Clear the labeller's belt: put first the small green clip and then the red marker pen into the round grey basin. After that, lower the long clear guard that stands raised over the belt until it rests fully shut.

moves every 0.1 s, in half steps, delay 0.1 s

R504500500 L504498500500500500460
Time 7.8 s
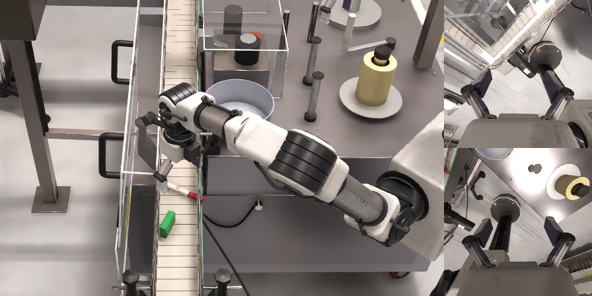C545 R589757641500600500569500572096e646686588 L483769493500600500569500572096e537698438

L507502501497488499460
L511506506495470498460
L517516512488452497460
L523526522481440497479
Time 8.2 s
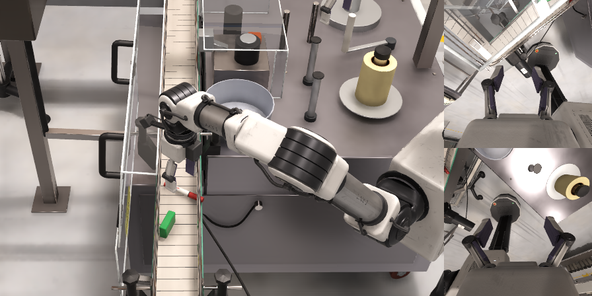C545 R589757641500600500569500572096e645687588 L484770494502600498560501580047e537697440

L526546539469456499500
L526566558457490497500
L522584573452534491500
R503500503 L513586578456570485500
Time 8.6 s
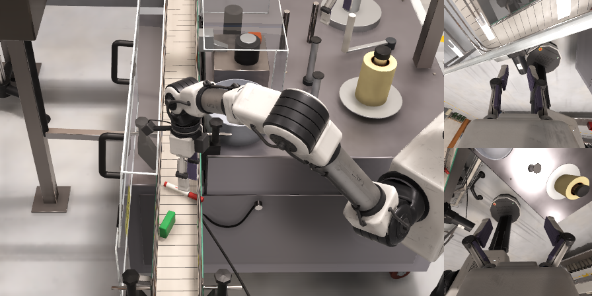C545 R589757641500600500569500572096e645687588 L488780502505597475543521588037e536694460

L502588574461588476500
L496590570465592472500
R504496494 L494594570471586469500
L491600572477580469500
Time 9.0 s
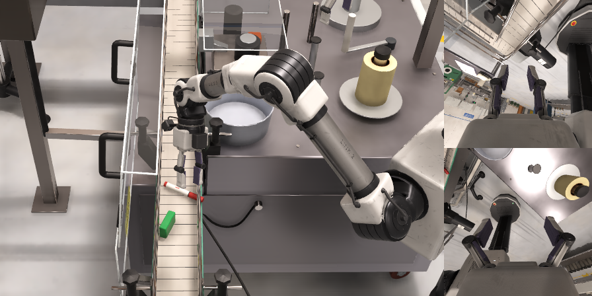C545 R589757642500600500569500572096e646686588 L488798517498586448585528544037e535701497

L487600574484568470500
L487602574488560473500
L485602575492554477500
L487604574494550481500
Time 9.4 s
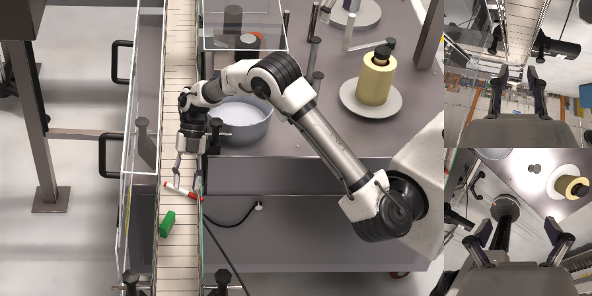C545 R589757642500600500569500572096e646686588 L485818531490580441599513501037e534719520

L486600572497546484500
L487598569497542488500
L487594565499538492500
L489586558502534495500
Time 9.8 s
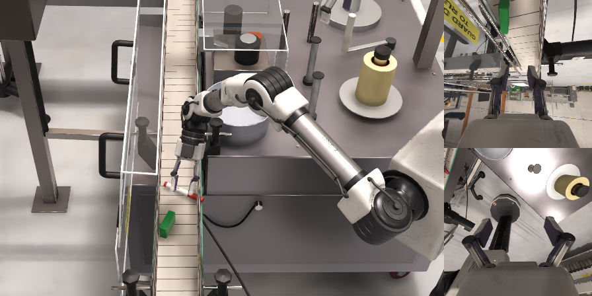C545 R589757642500600500569500572096e646686587 L483838546482579441596501472037e533739533

L488572547503530497500
L489564538503526497500
L491552524502520499500
L491540509502514499500
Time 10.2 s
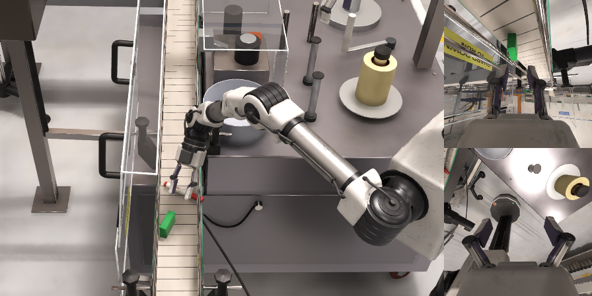C545 R589757642500600500569500572096e646686587 L481852555474580445589498455037e534755539

L493526499
hold
hold
hold
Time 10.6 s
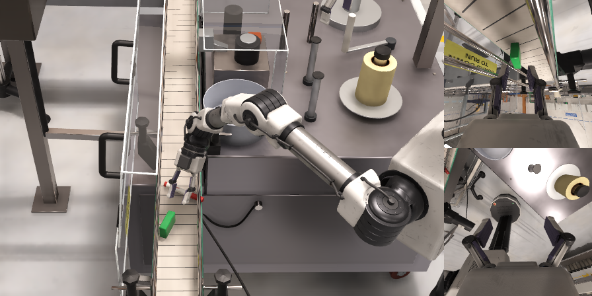C545 R589757642500600500569500572096e646686588 L480857556472580447587498451037e533761540

hold
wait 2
L501496497
hold
L503496497
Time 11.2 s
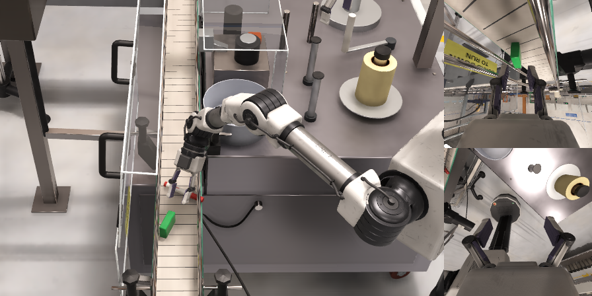C545 R589757642500600500569500572096e646686588 L480857556472580447587498451037e533760539

hold
hold
L502498499502502499500
L503492501511506495500
L504482505521516488500
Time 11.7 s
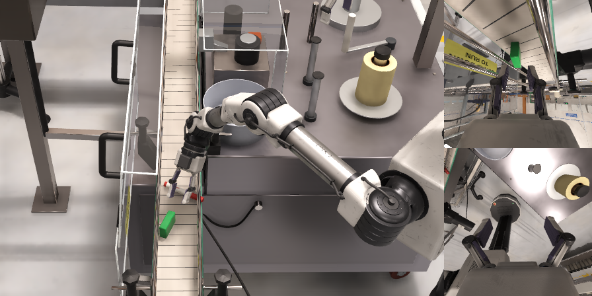C545 R589757642500600500569500572096e646686588 L480857556472580447587498451037e533760539

L506466513522538481500
L503456521514564476500
L498452525491584480500
L492462526473584488500
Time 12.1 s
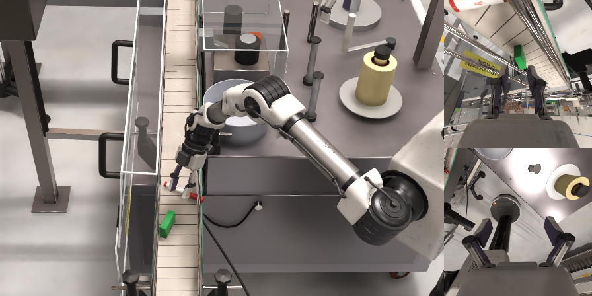C545 R589757642500600500569500572096e646686588 L480852558471588464573496432037e534747537

L489498509473534503500
L487534491484474518500
L490554474498438525500
L493552470505434526500
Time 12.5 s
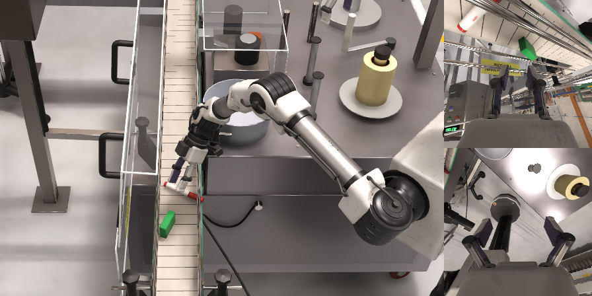C545 R590757642500600500569500572096e646686588 L478850561462583460553484417037e536749539

L499544470508442523500
L502540471509450520500
L503538472507458516500
L501540473505464515500
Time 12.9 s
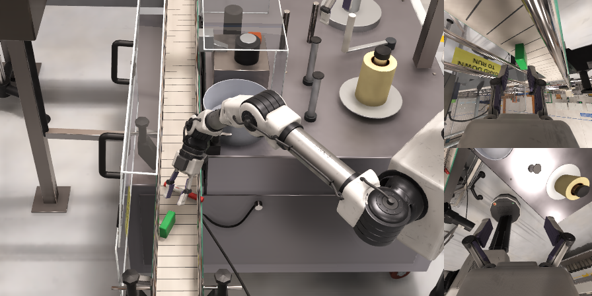C545 R589757642500600500569500572096e646686587 L477860555468580449583498444037e533762539

L499540474503474512500
L496540477501482508500
L495534480
L497530484501496502463
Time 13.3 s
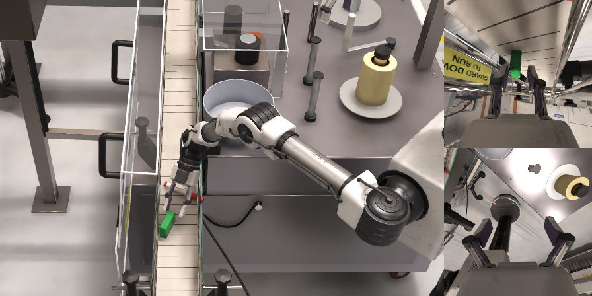C545 R589757642500600500569500572096e646686588 L477868551472579445592506462037e530771537

L499516487
hold
hold
hold
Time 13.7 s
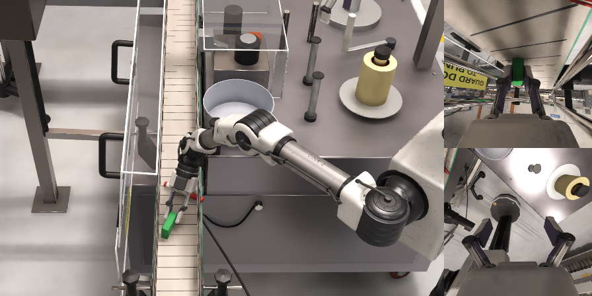C545 R589757642500600500569500572096e646686588 L476872549473578444593506464021e529774536

hold
L506492499500486500500
L512486501500470500500
L518482501500456500500
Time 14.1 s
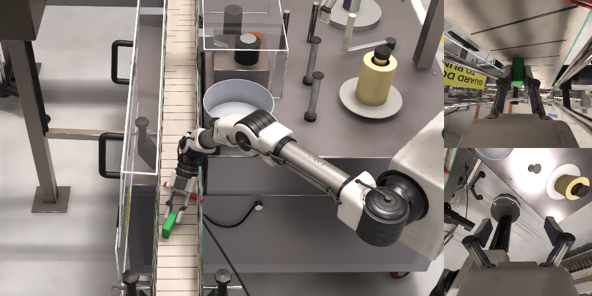C545 R589757642500600500569500572096e646686588 L477871549476578443595507469021e529775536

L520476500500450500500
L517452499500458500500
L513426499500472500500
L508408499500486500500
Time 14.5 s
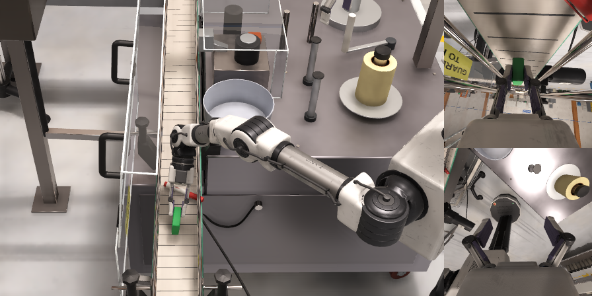C545 R589757642500600500569500572096e646686588 L479865550492579439600507497021e529779535

L508406499
L505418498
L504438498
L501466497
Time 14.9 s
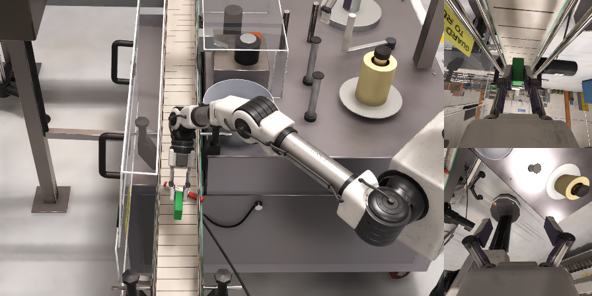C545 R590757642500600500569500572096e646686588 L480849550495579439600507501021e528763535

hold
L501496497
hold
hold
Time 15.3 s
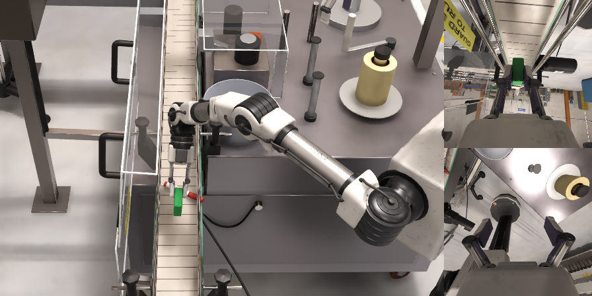C545 R589757642500600500569500572096e646686588 L480846550495578438600507501021e528760535

hold
hold
L504498498
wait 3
L516488521510500498500
L531480550522498495500
L548468583534496493500
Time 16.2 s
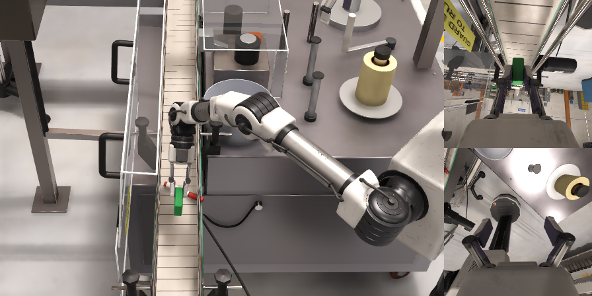C545 R589757642500600500569500572096e646686588 L481846551496579439600506501021e529759535

L559466603542496492500
L566466617550494489500
L567472625555490486500
L566480628559486485500
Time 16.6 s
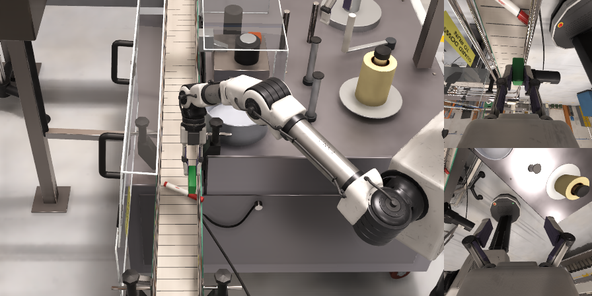C545 R589757642500600500569500572096e646686588 L491840570500592461600501504021e535750539

L565486629559484485500
L568494627558482483500
L572498626555480482500
L572496626550478484500
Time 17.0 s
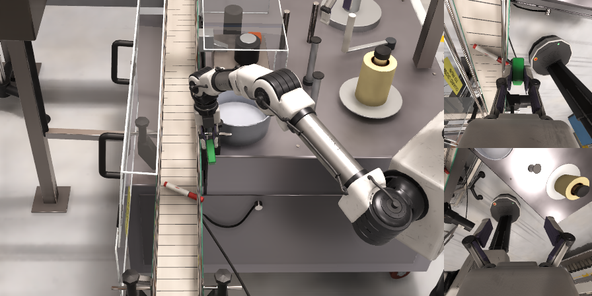C545 R589757642500600500569500572096e646686588 L503838595512599497599489512021e540746541

L567490625546476490500
L560480629540476497500
L551476628540480506500
L540488629541494519500
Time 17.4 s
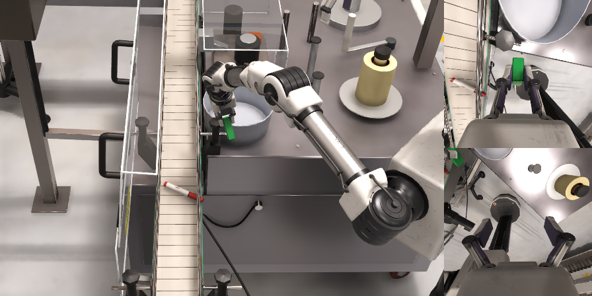C545 R589757642500600500569500572096e646686588 L516836619516595527595478522021e547747546

L531514622543512533500
L516548600541532547500
L502576574534544557500
L496590546525544557500
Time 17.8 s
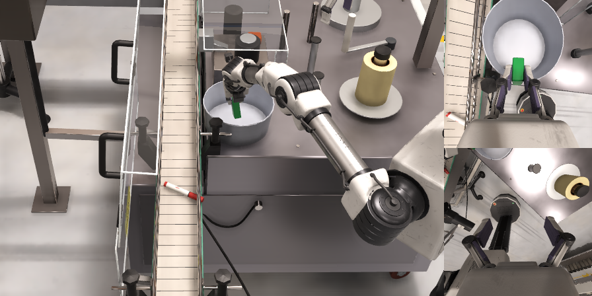C545 R590757642500600500569500572096e646686588 L522841645500585553600496507021e554762553

L494590527518538551500
L499580512513528538500
L504570505509516525500
L506554499506508513500
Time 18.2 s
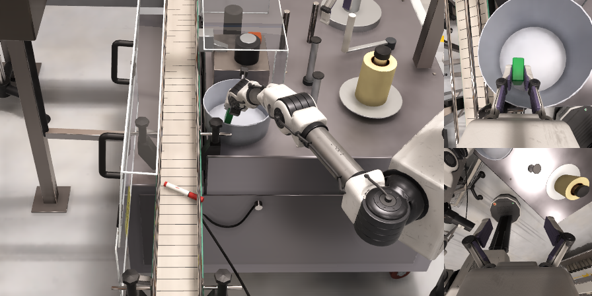C545 R589757642500600500569500572096e646686587 L521856651490578562596523486021e555775553

L507542497
L504522494
L503508492501500502500
hold
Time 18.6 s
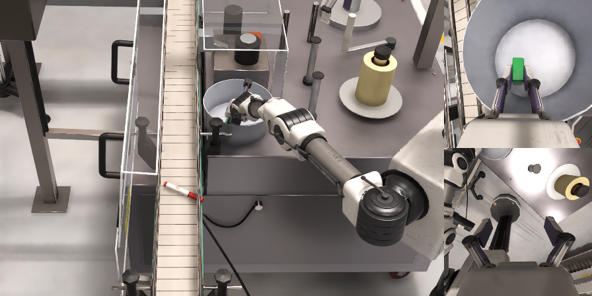C545 R590757642500600500569500572096e646686588 L522865652488576564594529483021e556786552

hold
hold
hold
L500496491
L501496488
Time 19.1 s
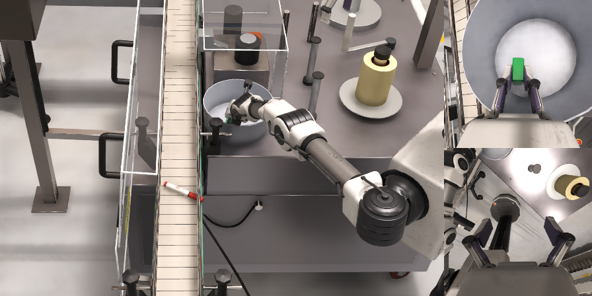C545 R590757642500600500569500572096e646686588 L522865651487576564594530483021e556786552

hold
hold
hold
L501496493500500500517
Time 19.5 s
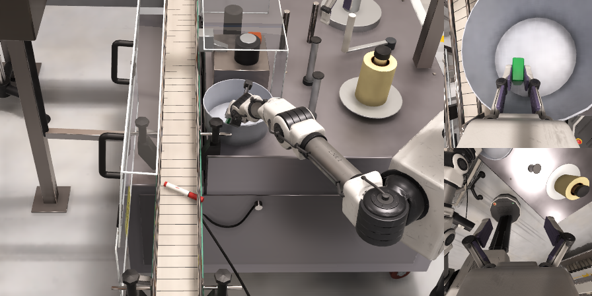C545 R590757642500600500569500572096e646686588 L522865651487576564594530483021e556785552

hold
hold
hold
L501494493
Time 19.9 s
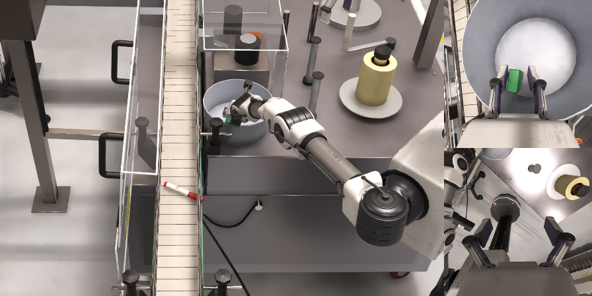C545 R590757642500600500569500572096e646686588 L522865651487576564594530483038e556785552

L497474493
L490450487498500496500
L481420471491498489500
L471406450484494479500
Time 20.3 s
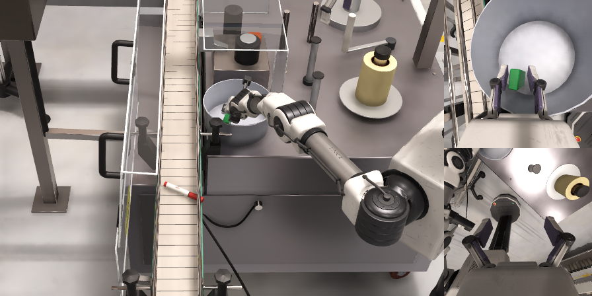C545 R590757642500600500569500572096e646686588 L521859650488577563594528483038e555780552

L459400428477486469500
L453410409472476462500
L439436398471458460500
L428466394475442463504
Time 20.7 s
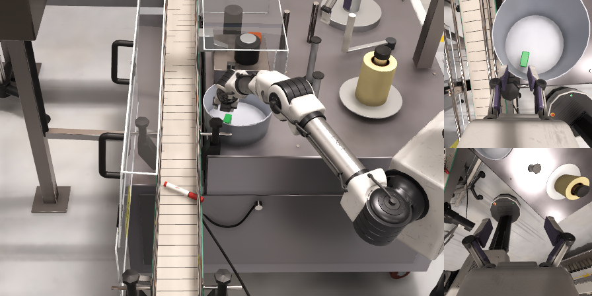C545 R590757642500600500569500572096e646686588 L511841635498587549600504497038e548755549

L424494389474436468500
L426510384472438471500
L431522380470442476500
L435528380470446483500
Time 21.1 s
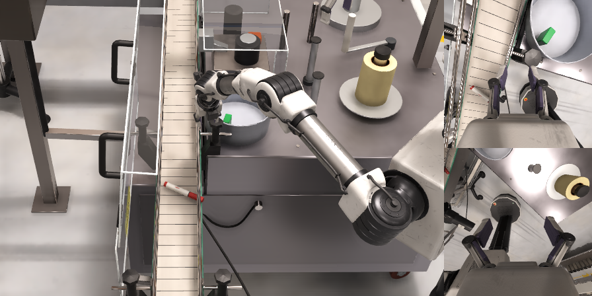C545 R589757642500600500569500572096e646686588 L498841616500594535594488533042e541750543

L438534381472446486500
L442534386473446488500
L448534394474448490500
L453530400474450492500
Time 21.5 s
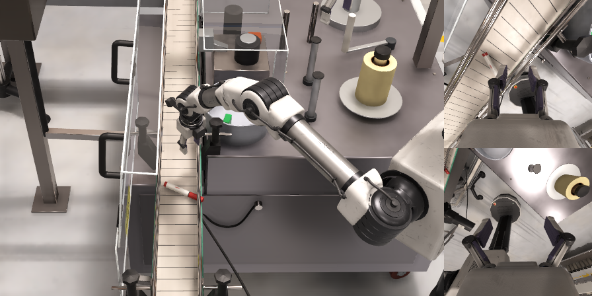C545 R589757642500600500569500572096e646686588 L486847595500598518575488566042e532749537

L462528416478454495500
L470526428481460497500
L482528449486472498500
L491528465491482500500
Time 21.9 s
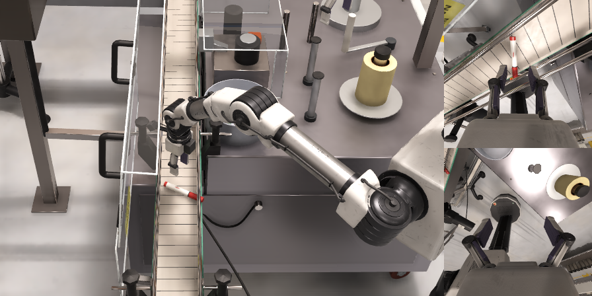C545 R589757642500600500569500572096e646686588 L479853580500600505552495585042e526752532

L498520481
L501508493498496501500
hold
L504498498
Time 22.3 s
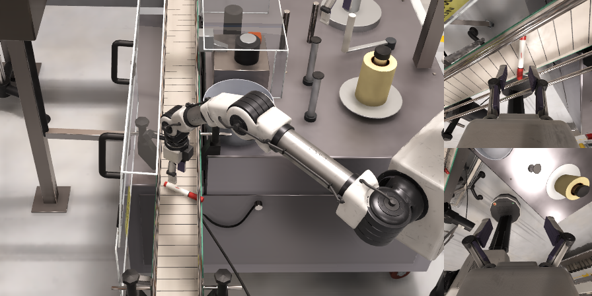C545 R589757642500600500569500572096e646686588 L478856577501600503547497588042e525755531

hold
L505508498
L508528499
L513548499
L513558499
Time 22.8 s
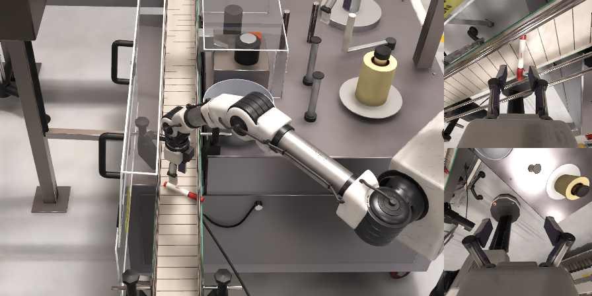C545 R589757642500600500569500572096e646686588 L479858577501600502547497588042e525757531

L513558499
L513552499
L513544499
L510534498
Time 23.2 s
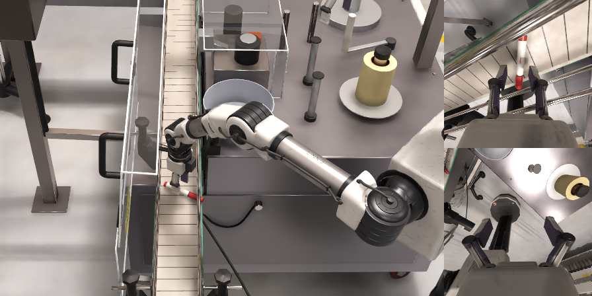C545 R589757642500600500569500572096e646686588 L481870577501600502547498588042e525766532

L507524497
hold
hold
hold
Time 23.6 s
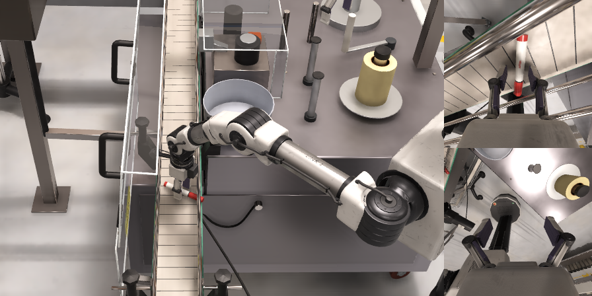C545 R589757642500600500569500572096e646686588 L482875577501600502547497588042e525770533

L501498497500500500460
L501498497500500500460
L503498497500500500460
L504498498
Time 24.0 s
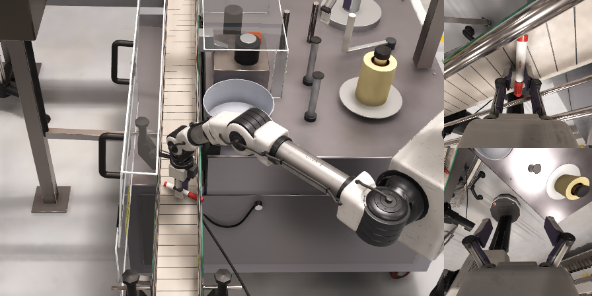C545 R589757642500600500569500572096e646686588 L482875577501600502547497588016e525770533

hold
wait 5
L503498501
hold
L503500501
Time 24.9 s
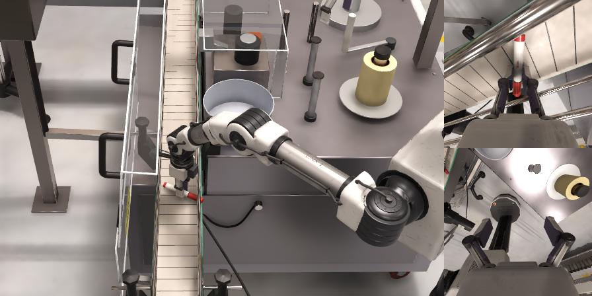C545 R589757642500600500569500572096e646686588 L482875577501600502547498588016e525770533

hold
hold
L497494499500520500500
L494488501500540500500
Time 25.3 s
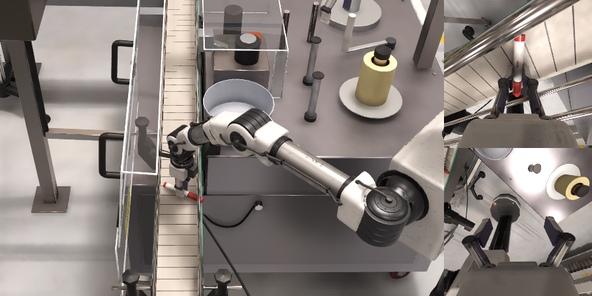C545 R589757642500600500569500572096e646686588 L482875578501600502548498588016e526771533

L490484502500552500500
L492484501500554500500
L493484499500556500500
L493478499500554500500
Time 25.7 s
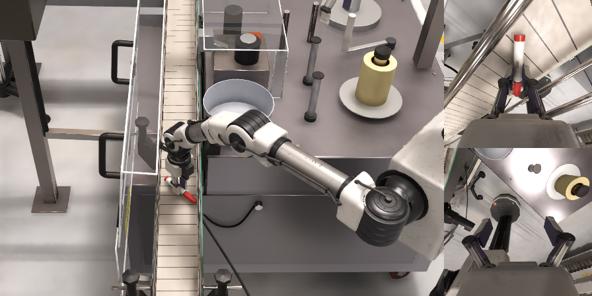C545 R589757642500600500569500572096e646686588 L480873578502600502575497567016e525772532

L495454498500536500500
L499426498
L503412497
L505410496
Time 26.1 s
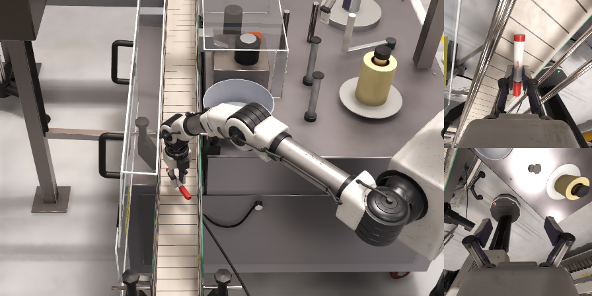C545 R589757642500600500569500572096e646686588 L479864578502600502587498550016e525766532

L503424497
L503440497
L501468497
L501486497500500500500
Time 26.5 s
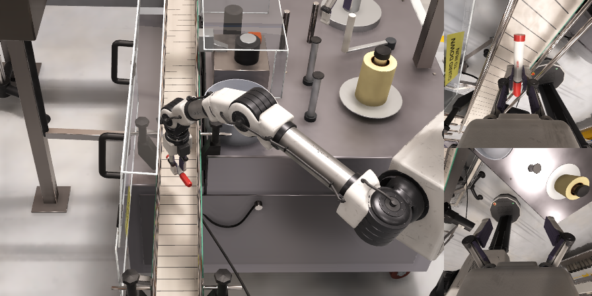C545 R589757642500600500569500572096e646686588 L479850578502600502587498550016e526753531

hold
hold
hold
L518488520506510499500
L534478546514520496500
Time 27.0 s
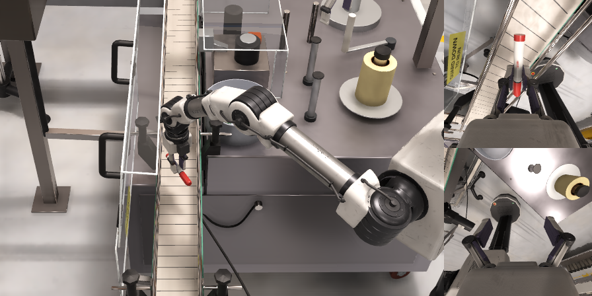C545 R589757642500600500569500572096e646686588 L479850578502600501587497550016e526752531

L554470577524530494500
L569466596530532493500
L579466607535528491500
L581468613537522490500
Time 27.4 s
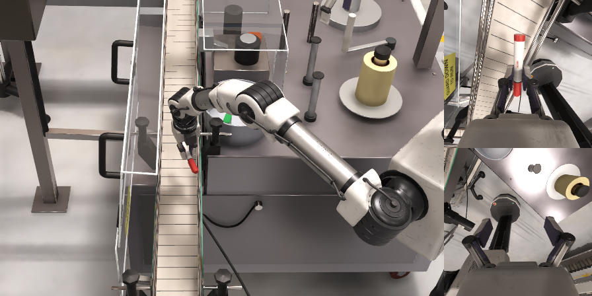C545 R589757642500600500569500572096e646686587 L489844594507598516594488531015e532748536

L581470613540514491500
L583472612538508492500
L583472612538502496500
L582474614538502501500
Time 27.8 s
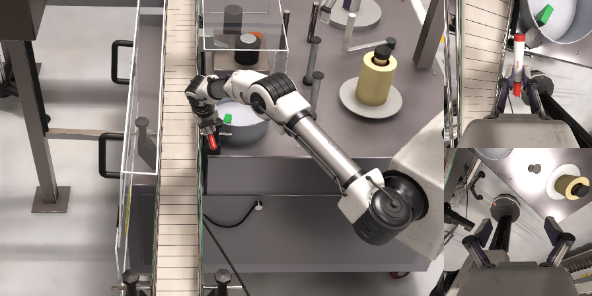C545 R589757642500600500569500572096e646686588 L505839616514592537596478519016e540748542

L577476617539508509500
L572482617540514517500
L569500609539516524500
L566528598536516526500
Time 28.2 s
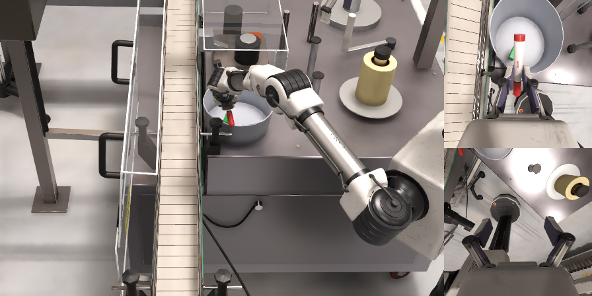C545 R590757642500600500569500572096e646686587 L517836636512583555598480509015e548751548

L552556567529510520500
L539578537518504511500
L527586512511498504500
L522586499
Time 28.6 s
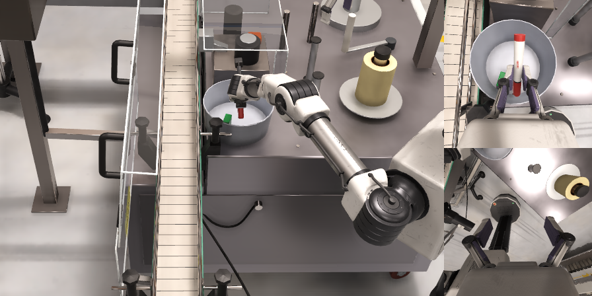C545 R590757642500600500569500572096e646686588 L528845651506573568600492499015e554764553

L517578494504496500500
L517568494
L515554495
L511540495
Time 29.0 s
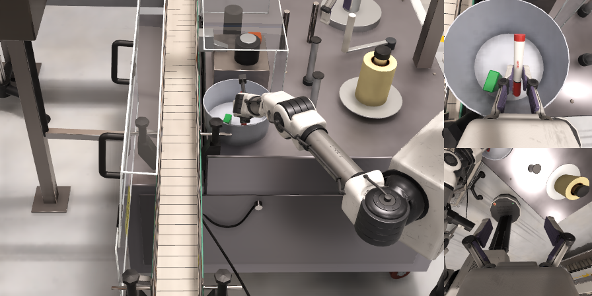C545 R590757642500600500569500572096e646686587 L531860652505571570600493500015e555778553

L506522493
hold
L501498493
hold
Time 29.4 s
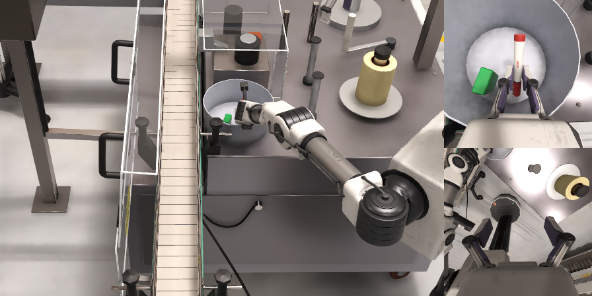C545 R590757642500600500569500572096e646686588 L533866652505571571600493501015e556785552

hold
hold
hold
L501496493500500500518
hold
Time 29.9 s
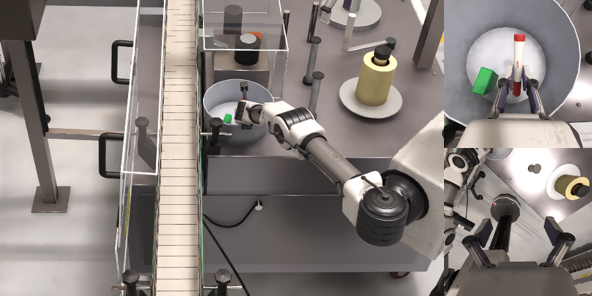C545 R590757642500600500569500572096e646686588 L532866652505571570600493501015e556785552

L503496492
L503496492
L503494492
L500484489
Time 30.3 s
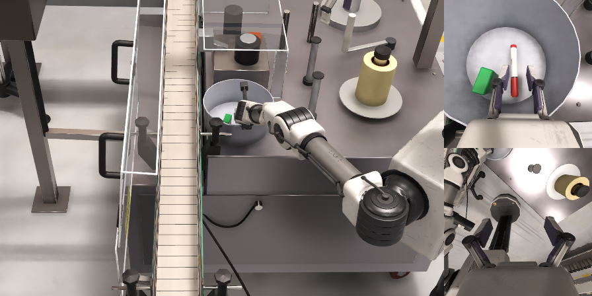C545 R590757642500600500569500572096e646686588 L532866652505571570600493501034e556785552

L495472485
L493458479500502500500
L489446476502504499500
L486422478502510495500
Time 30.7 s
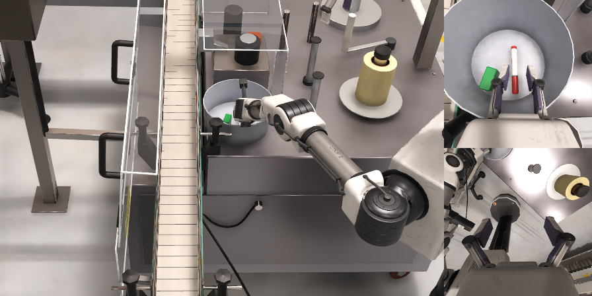C545 R590757642500600500569500572096e646686588 L531860650505571571600493500034e555774553

L480400480503518492500
L466380478503524488500
L456376471502526484516
L449376464495520480500
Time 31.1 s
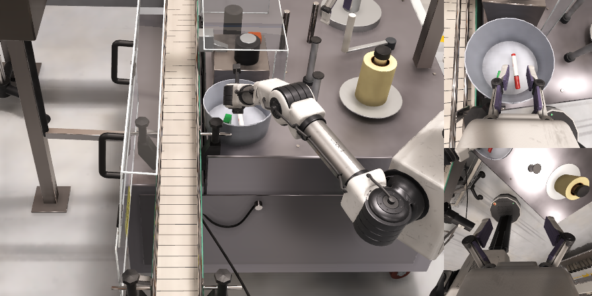C545 R590757642500600500569500572096e646686588 L526842647517568571599487489034e551763551

L449378455487508480500
L451380450475484469500
L456382445467460456500
L460384441466440443500
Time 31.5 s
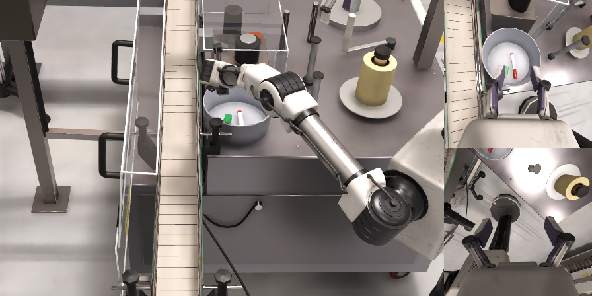C545 R589757642500600500569500572096e646686588 L516819640528571565595470492050e544751545

L463388438467430440500
L468388433468434440500
L470386428470444439500
L472386423476460436500
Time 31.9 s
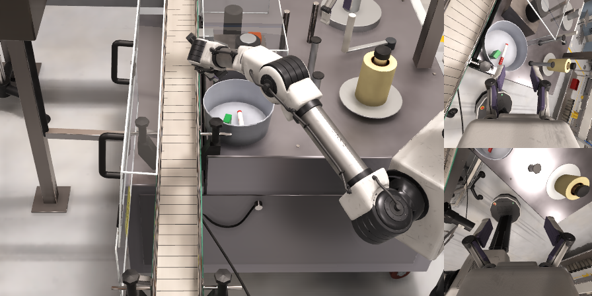C545 R590757642500600500569500572096e646686588 L509798629529573562570440539050e542734538

L473386420482472436500
L474388417489482432500
L473388416499490435500
L469392411513502446500
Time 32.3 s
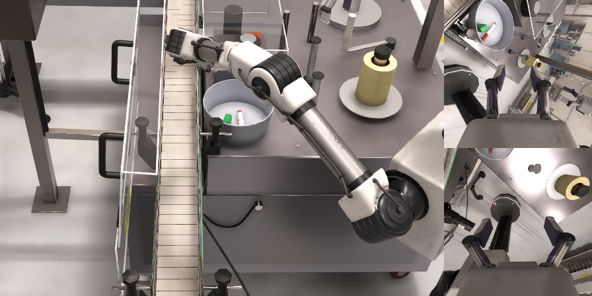C545 R589757642500600500569500572096e646686588 L504776614547563562531423555050e535725527

L462398412528512465500
L453406409549520496500
L440414406564522521500
L429426405566516534500
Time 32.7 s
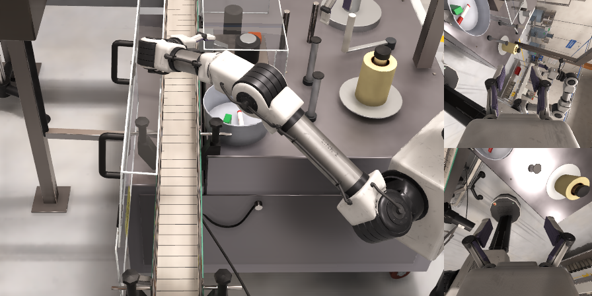C545 R589757642500600500569500572096e646686588 L495757598561540569522408533050e526722514

L419438407554506528500
L410452411526492504500
L404464414495478474500
L399474416475468445500
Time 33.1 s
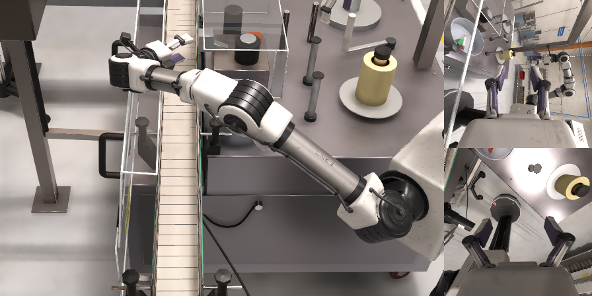C545 R589757641500600500569500572096e646686588 L479745580557525578533406506050e518722500

L398480414466460425500
L402488415467454412500
L409494416469454407500
L417498419475456401500
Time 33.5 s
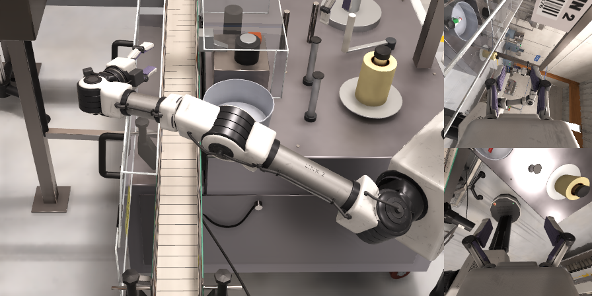C545 R589757642500600500569500572096e646686588 L459742564546517587481406528050e509731490

L423506421479462400500
L426518419485466397500
L431530415488470400500
L441550408487474418500
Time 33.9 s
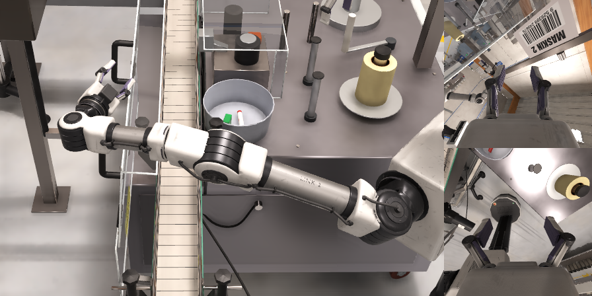C545 R589757642500600500569500572096e646686588 L441745546528502596417451525050e504739476

L452564403484478439500
L468576405485486461500
L482584412489492474500
L494590433494498483500
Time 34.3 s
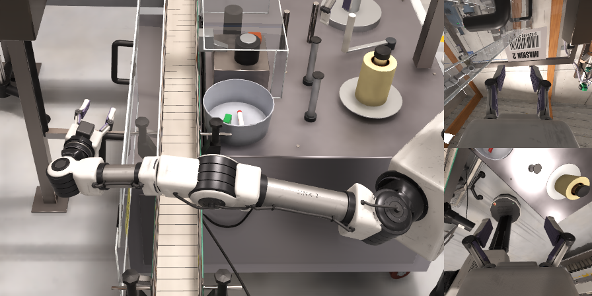C545 R589757641500600500569500572096e646686588 L433757530518502598404481519050e502743467

L502592455499500487500
L506586489500500489500
L509574516499498494500
L513558534498498496500
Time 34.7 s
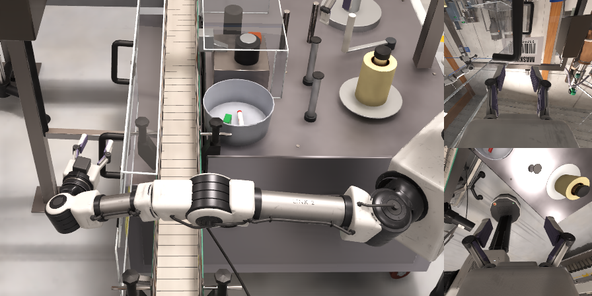C545 R589757641500600500569500572096e646686588 L432775523518502598402490518050e500753463

L516540541
L515526539499500498500
L512518532
L508510518
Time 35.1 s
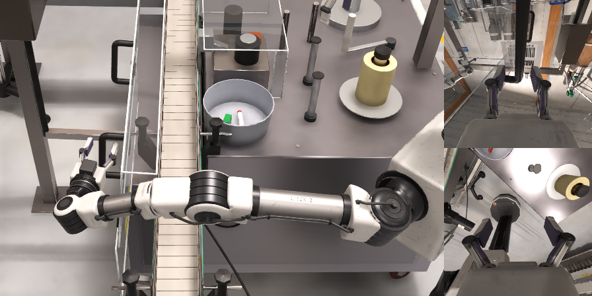C545 R589757642500600500569500572096e646686588 L434783530517502598402492518050e499755467

L505502506
hold
L506496499
hold
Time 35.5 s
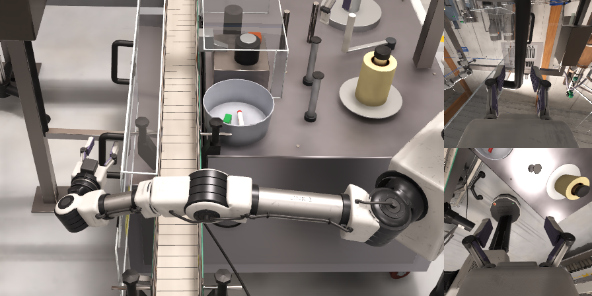C545 R589757641500600500569500572096e646686588 L434784532517502598402492518050e499756469

L506496499500500500460
L506496499500500500460
L504498500500500500460
L504498500501500502463
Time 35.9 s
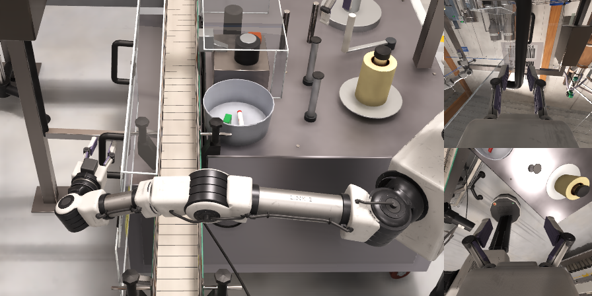C545 R589757641500600500569500572096e646686588 L434784532517502598402492518025e499756469

hold
hold
L515496500498500505500
L526494499499500512500
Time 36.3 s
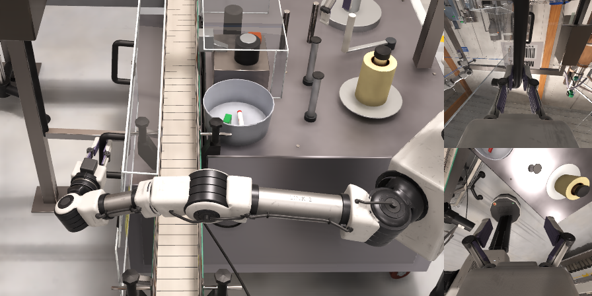C545 R589757641500600500569500572096e646686588 L434784532517502598402491517017e499757469

L544492500498500525500
L561492499499500536500
L574494499497502543500
L576498499497502543500
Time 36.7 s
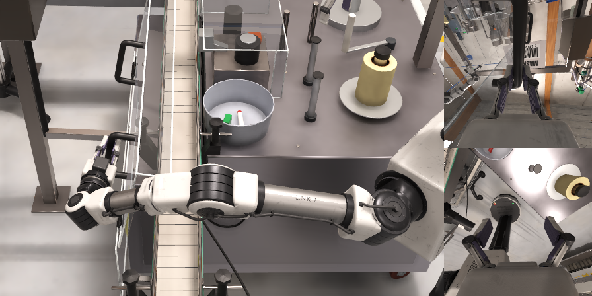C545 R589757641500600500569500572096e646686588 L441783532515505599404475516017e501745463

L574502499497504541500
L572508498498504540500
L570512499498504540500
L570516499498504540500
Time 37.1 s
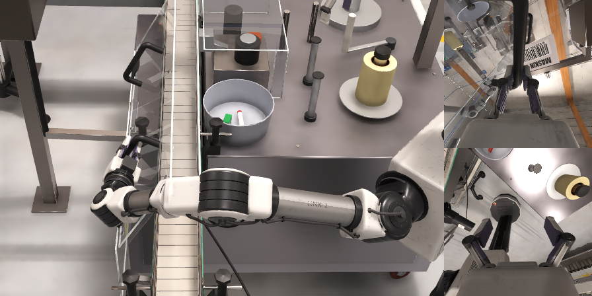C545 R589757641500600500569500572096e646686588 L453784532513510599415450516017e506735451

L567522498498504540500
L565526499498504540500
L563530498498504540500
L561532499498504540500
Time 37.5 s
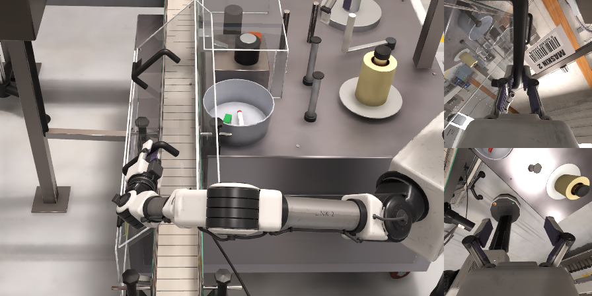C545 R589757641500600500569500572096e646687588 L467789532509514599435426516017e510733439

L558536498497504541500
L555540500498504538500
L552542499498504538500
L548544498498504538500
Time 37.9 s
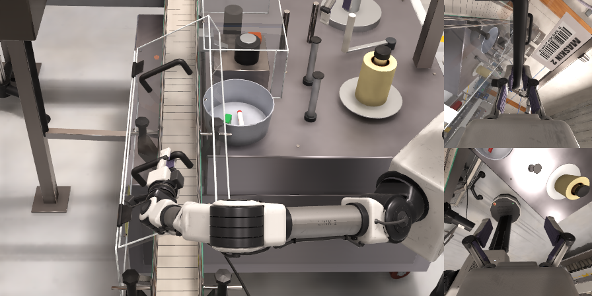C545 R589757641500600500569500572096e645687588 L475795533505517598454413517017e511735433

L540542497498504534500
L536540497497504532500
L530538498498502529500
L528536498497502528500
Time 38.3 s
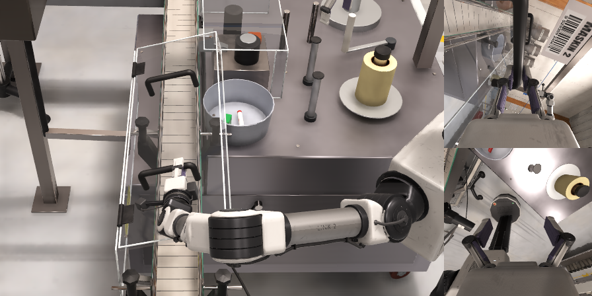C545 R589757642500600500569500572096e645687588 L482804533501518598476405518017e511739430

L523536498498502525500
L521532497497502523500
L516528497497502519500
L514524498497502517500
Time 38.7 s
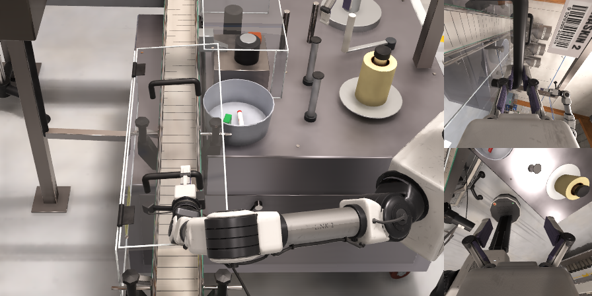C545 R589757642500600500569500572096e645686588 L486811533498519598492402518017e510741432

L513520499498502514500
L510518498497502512500
L508512499498502510500
hold
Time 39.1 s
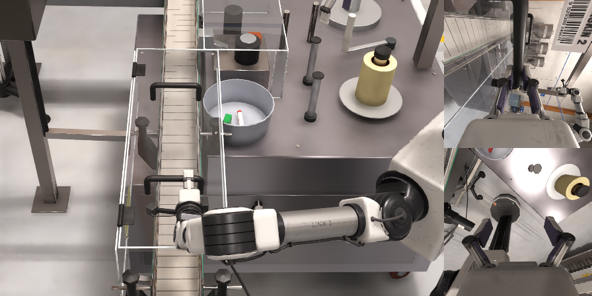C545 R589757641500600500569500572096e645686588 L487814533496519598500402519017e508742434

hold
hold
L507508497498502505529
hold
hold
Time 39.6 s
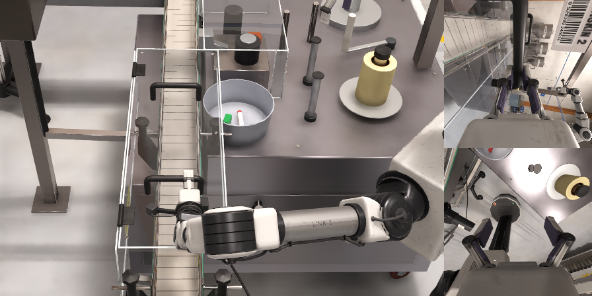C545 R589757641500600500569500572096e645686588 L487814533496518598501402518018e508742434

hold
L504496500499502503500
hold
L504492494499502498500
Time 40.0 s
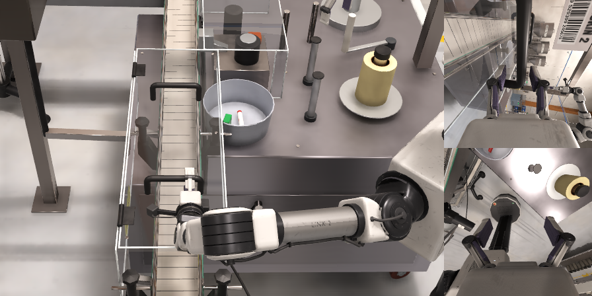C545 R589757641500600500569500572096e646686588 L487815533497519598503402519046e508743434

L504484480499502494500
L506478469501504493500
L510480463501506493500
L512482464502506495500
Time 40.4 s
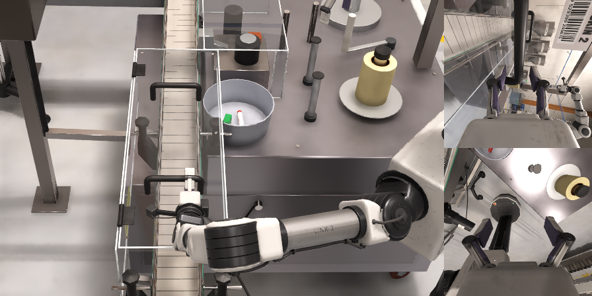C545 R589757642500600500569500572096e646686588 L488813529499519598500402519046e512747423

L512484468501506497500
L508478474505506498500
L501466478512506497500
L500442480521510493500
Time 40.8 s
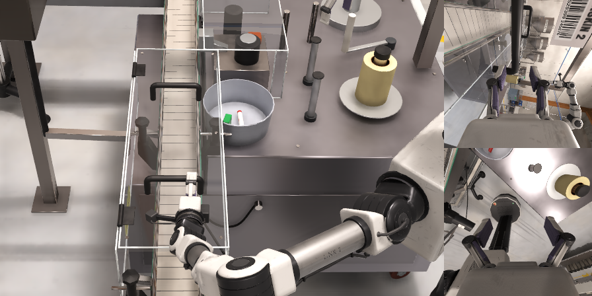C545 R589757641500600500569500572096e646687588 L489810524503518598498402518046e517756412

L502410484531516486500
L507392490532516479500
L511396500529510476500
L513414505521506479500
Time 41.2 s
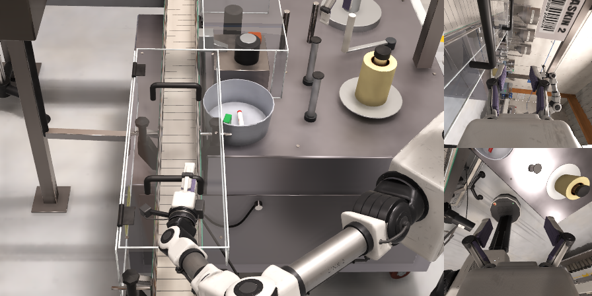C545 R589757641500600500569500572096e645687588 L488796522512501599490400502046e520763407

L511432504516504482500
L509454500512502488500
hold
hold
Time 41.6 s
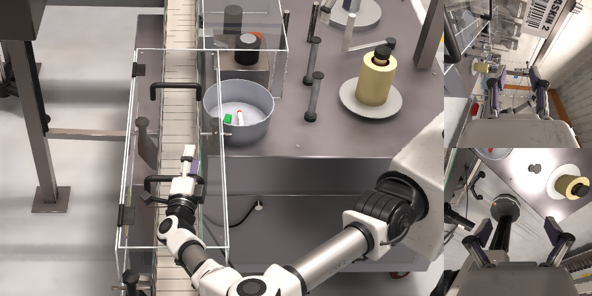C545 R589757642500600500569500572096e645687588 L489783523514489598478403492046e520762406

hold
hold
hold
hold
hold
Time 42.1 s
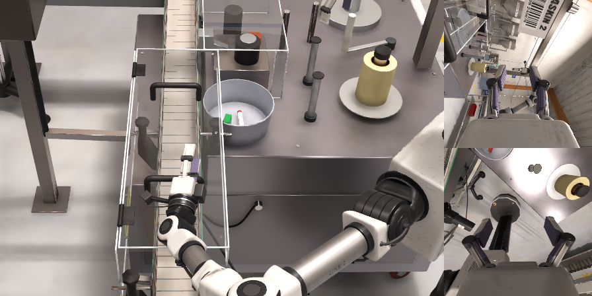C545 R589757641500600500569500572096e645687588 L489783523514487598478403490046e520763406

L505496496
hold
hold
L505496498
hold
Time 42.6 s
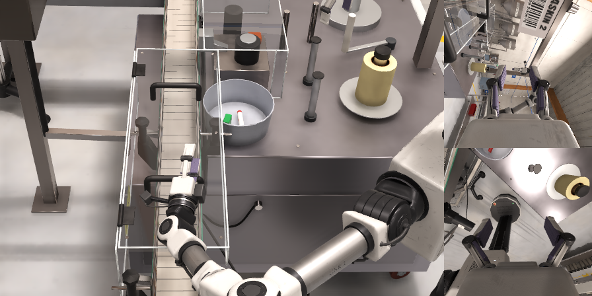C545 R589757641500600500569500572096e645687588 L489783523514487598478403490046e521763406

hold
hold
hold
hold
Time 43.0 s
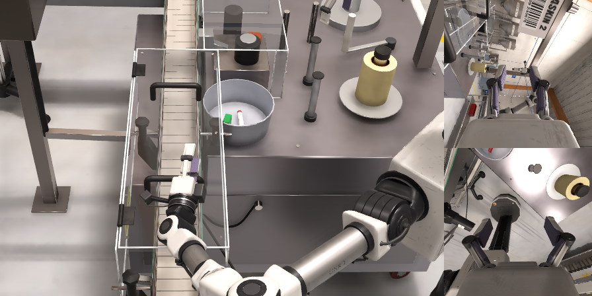C545 R589757641500600500569500572096e645687588 L489782523514487598478403490046e520763406

hold
hold
hold
hold
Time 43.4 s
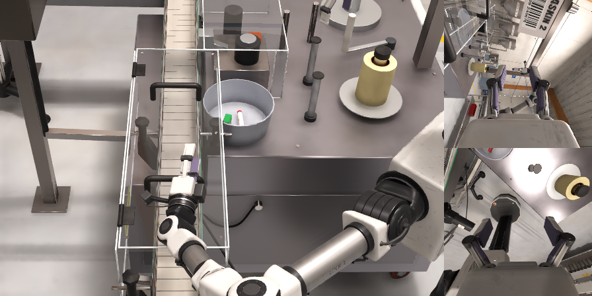C545 R589757641500600500569500572096e645687588 L489782523514487598478403490046e520763406

done
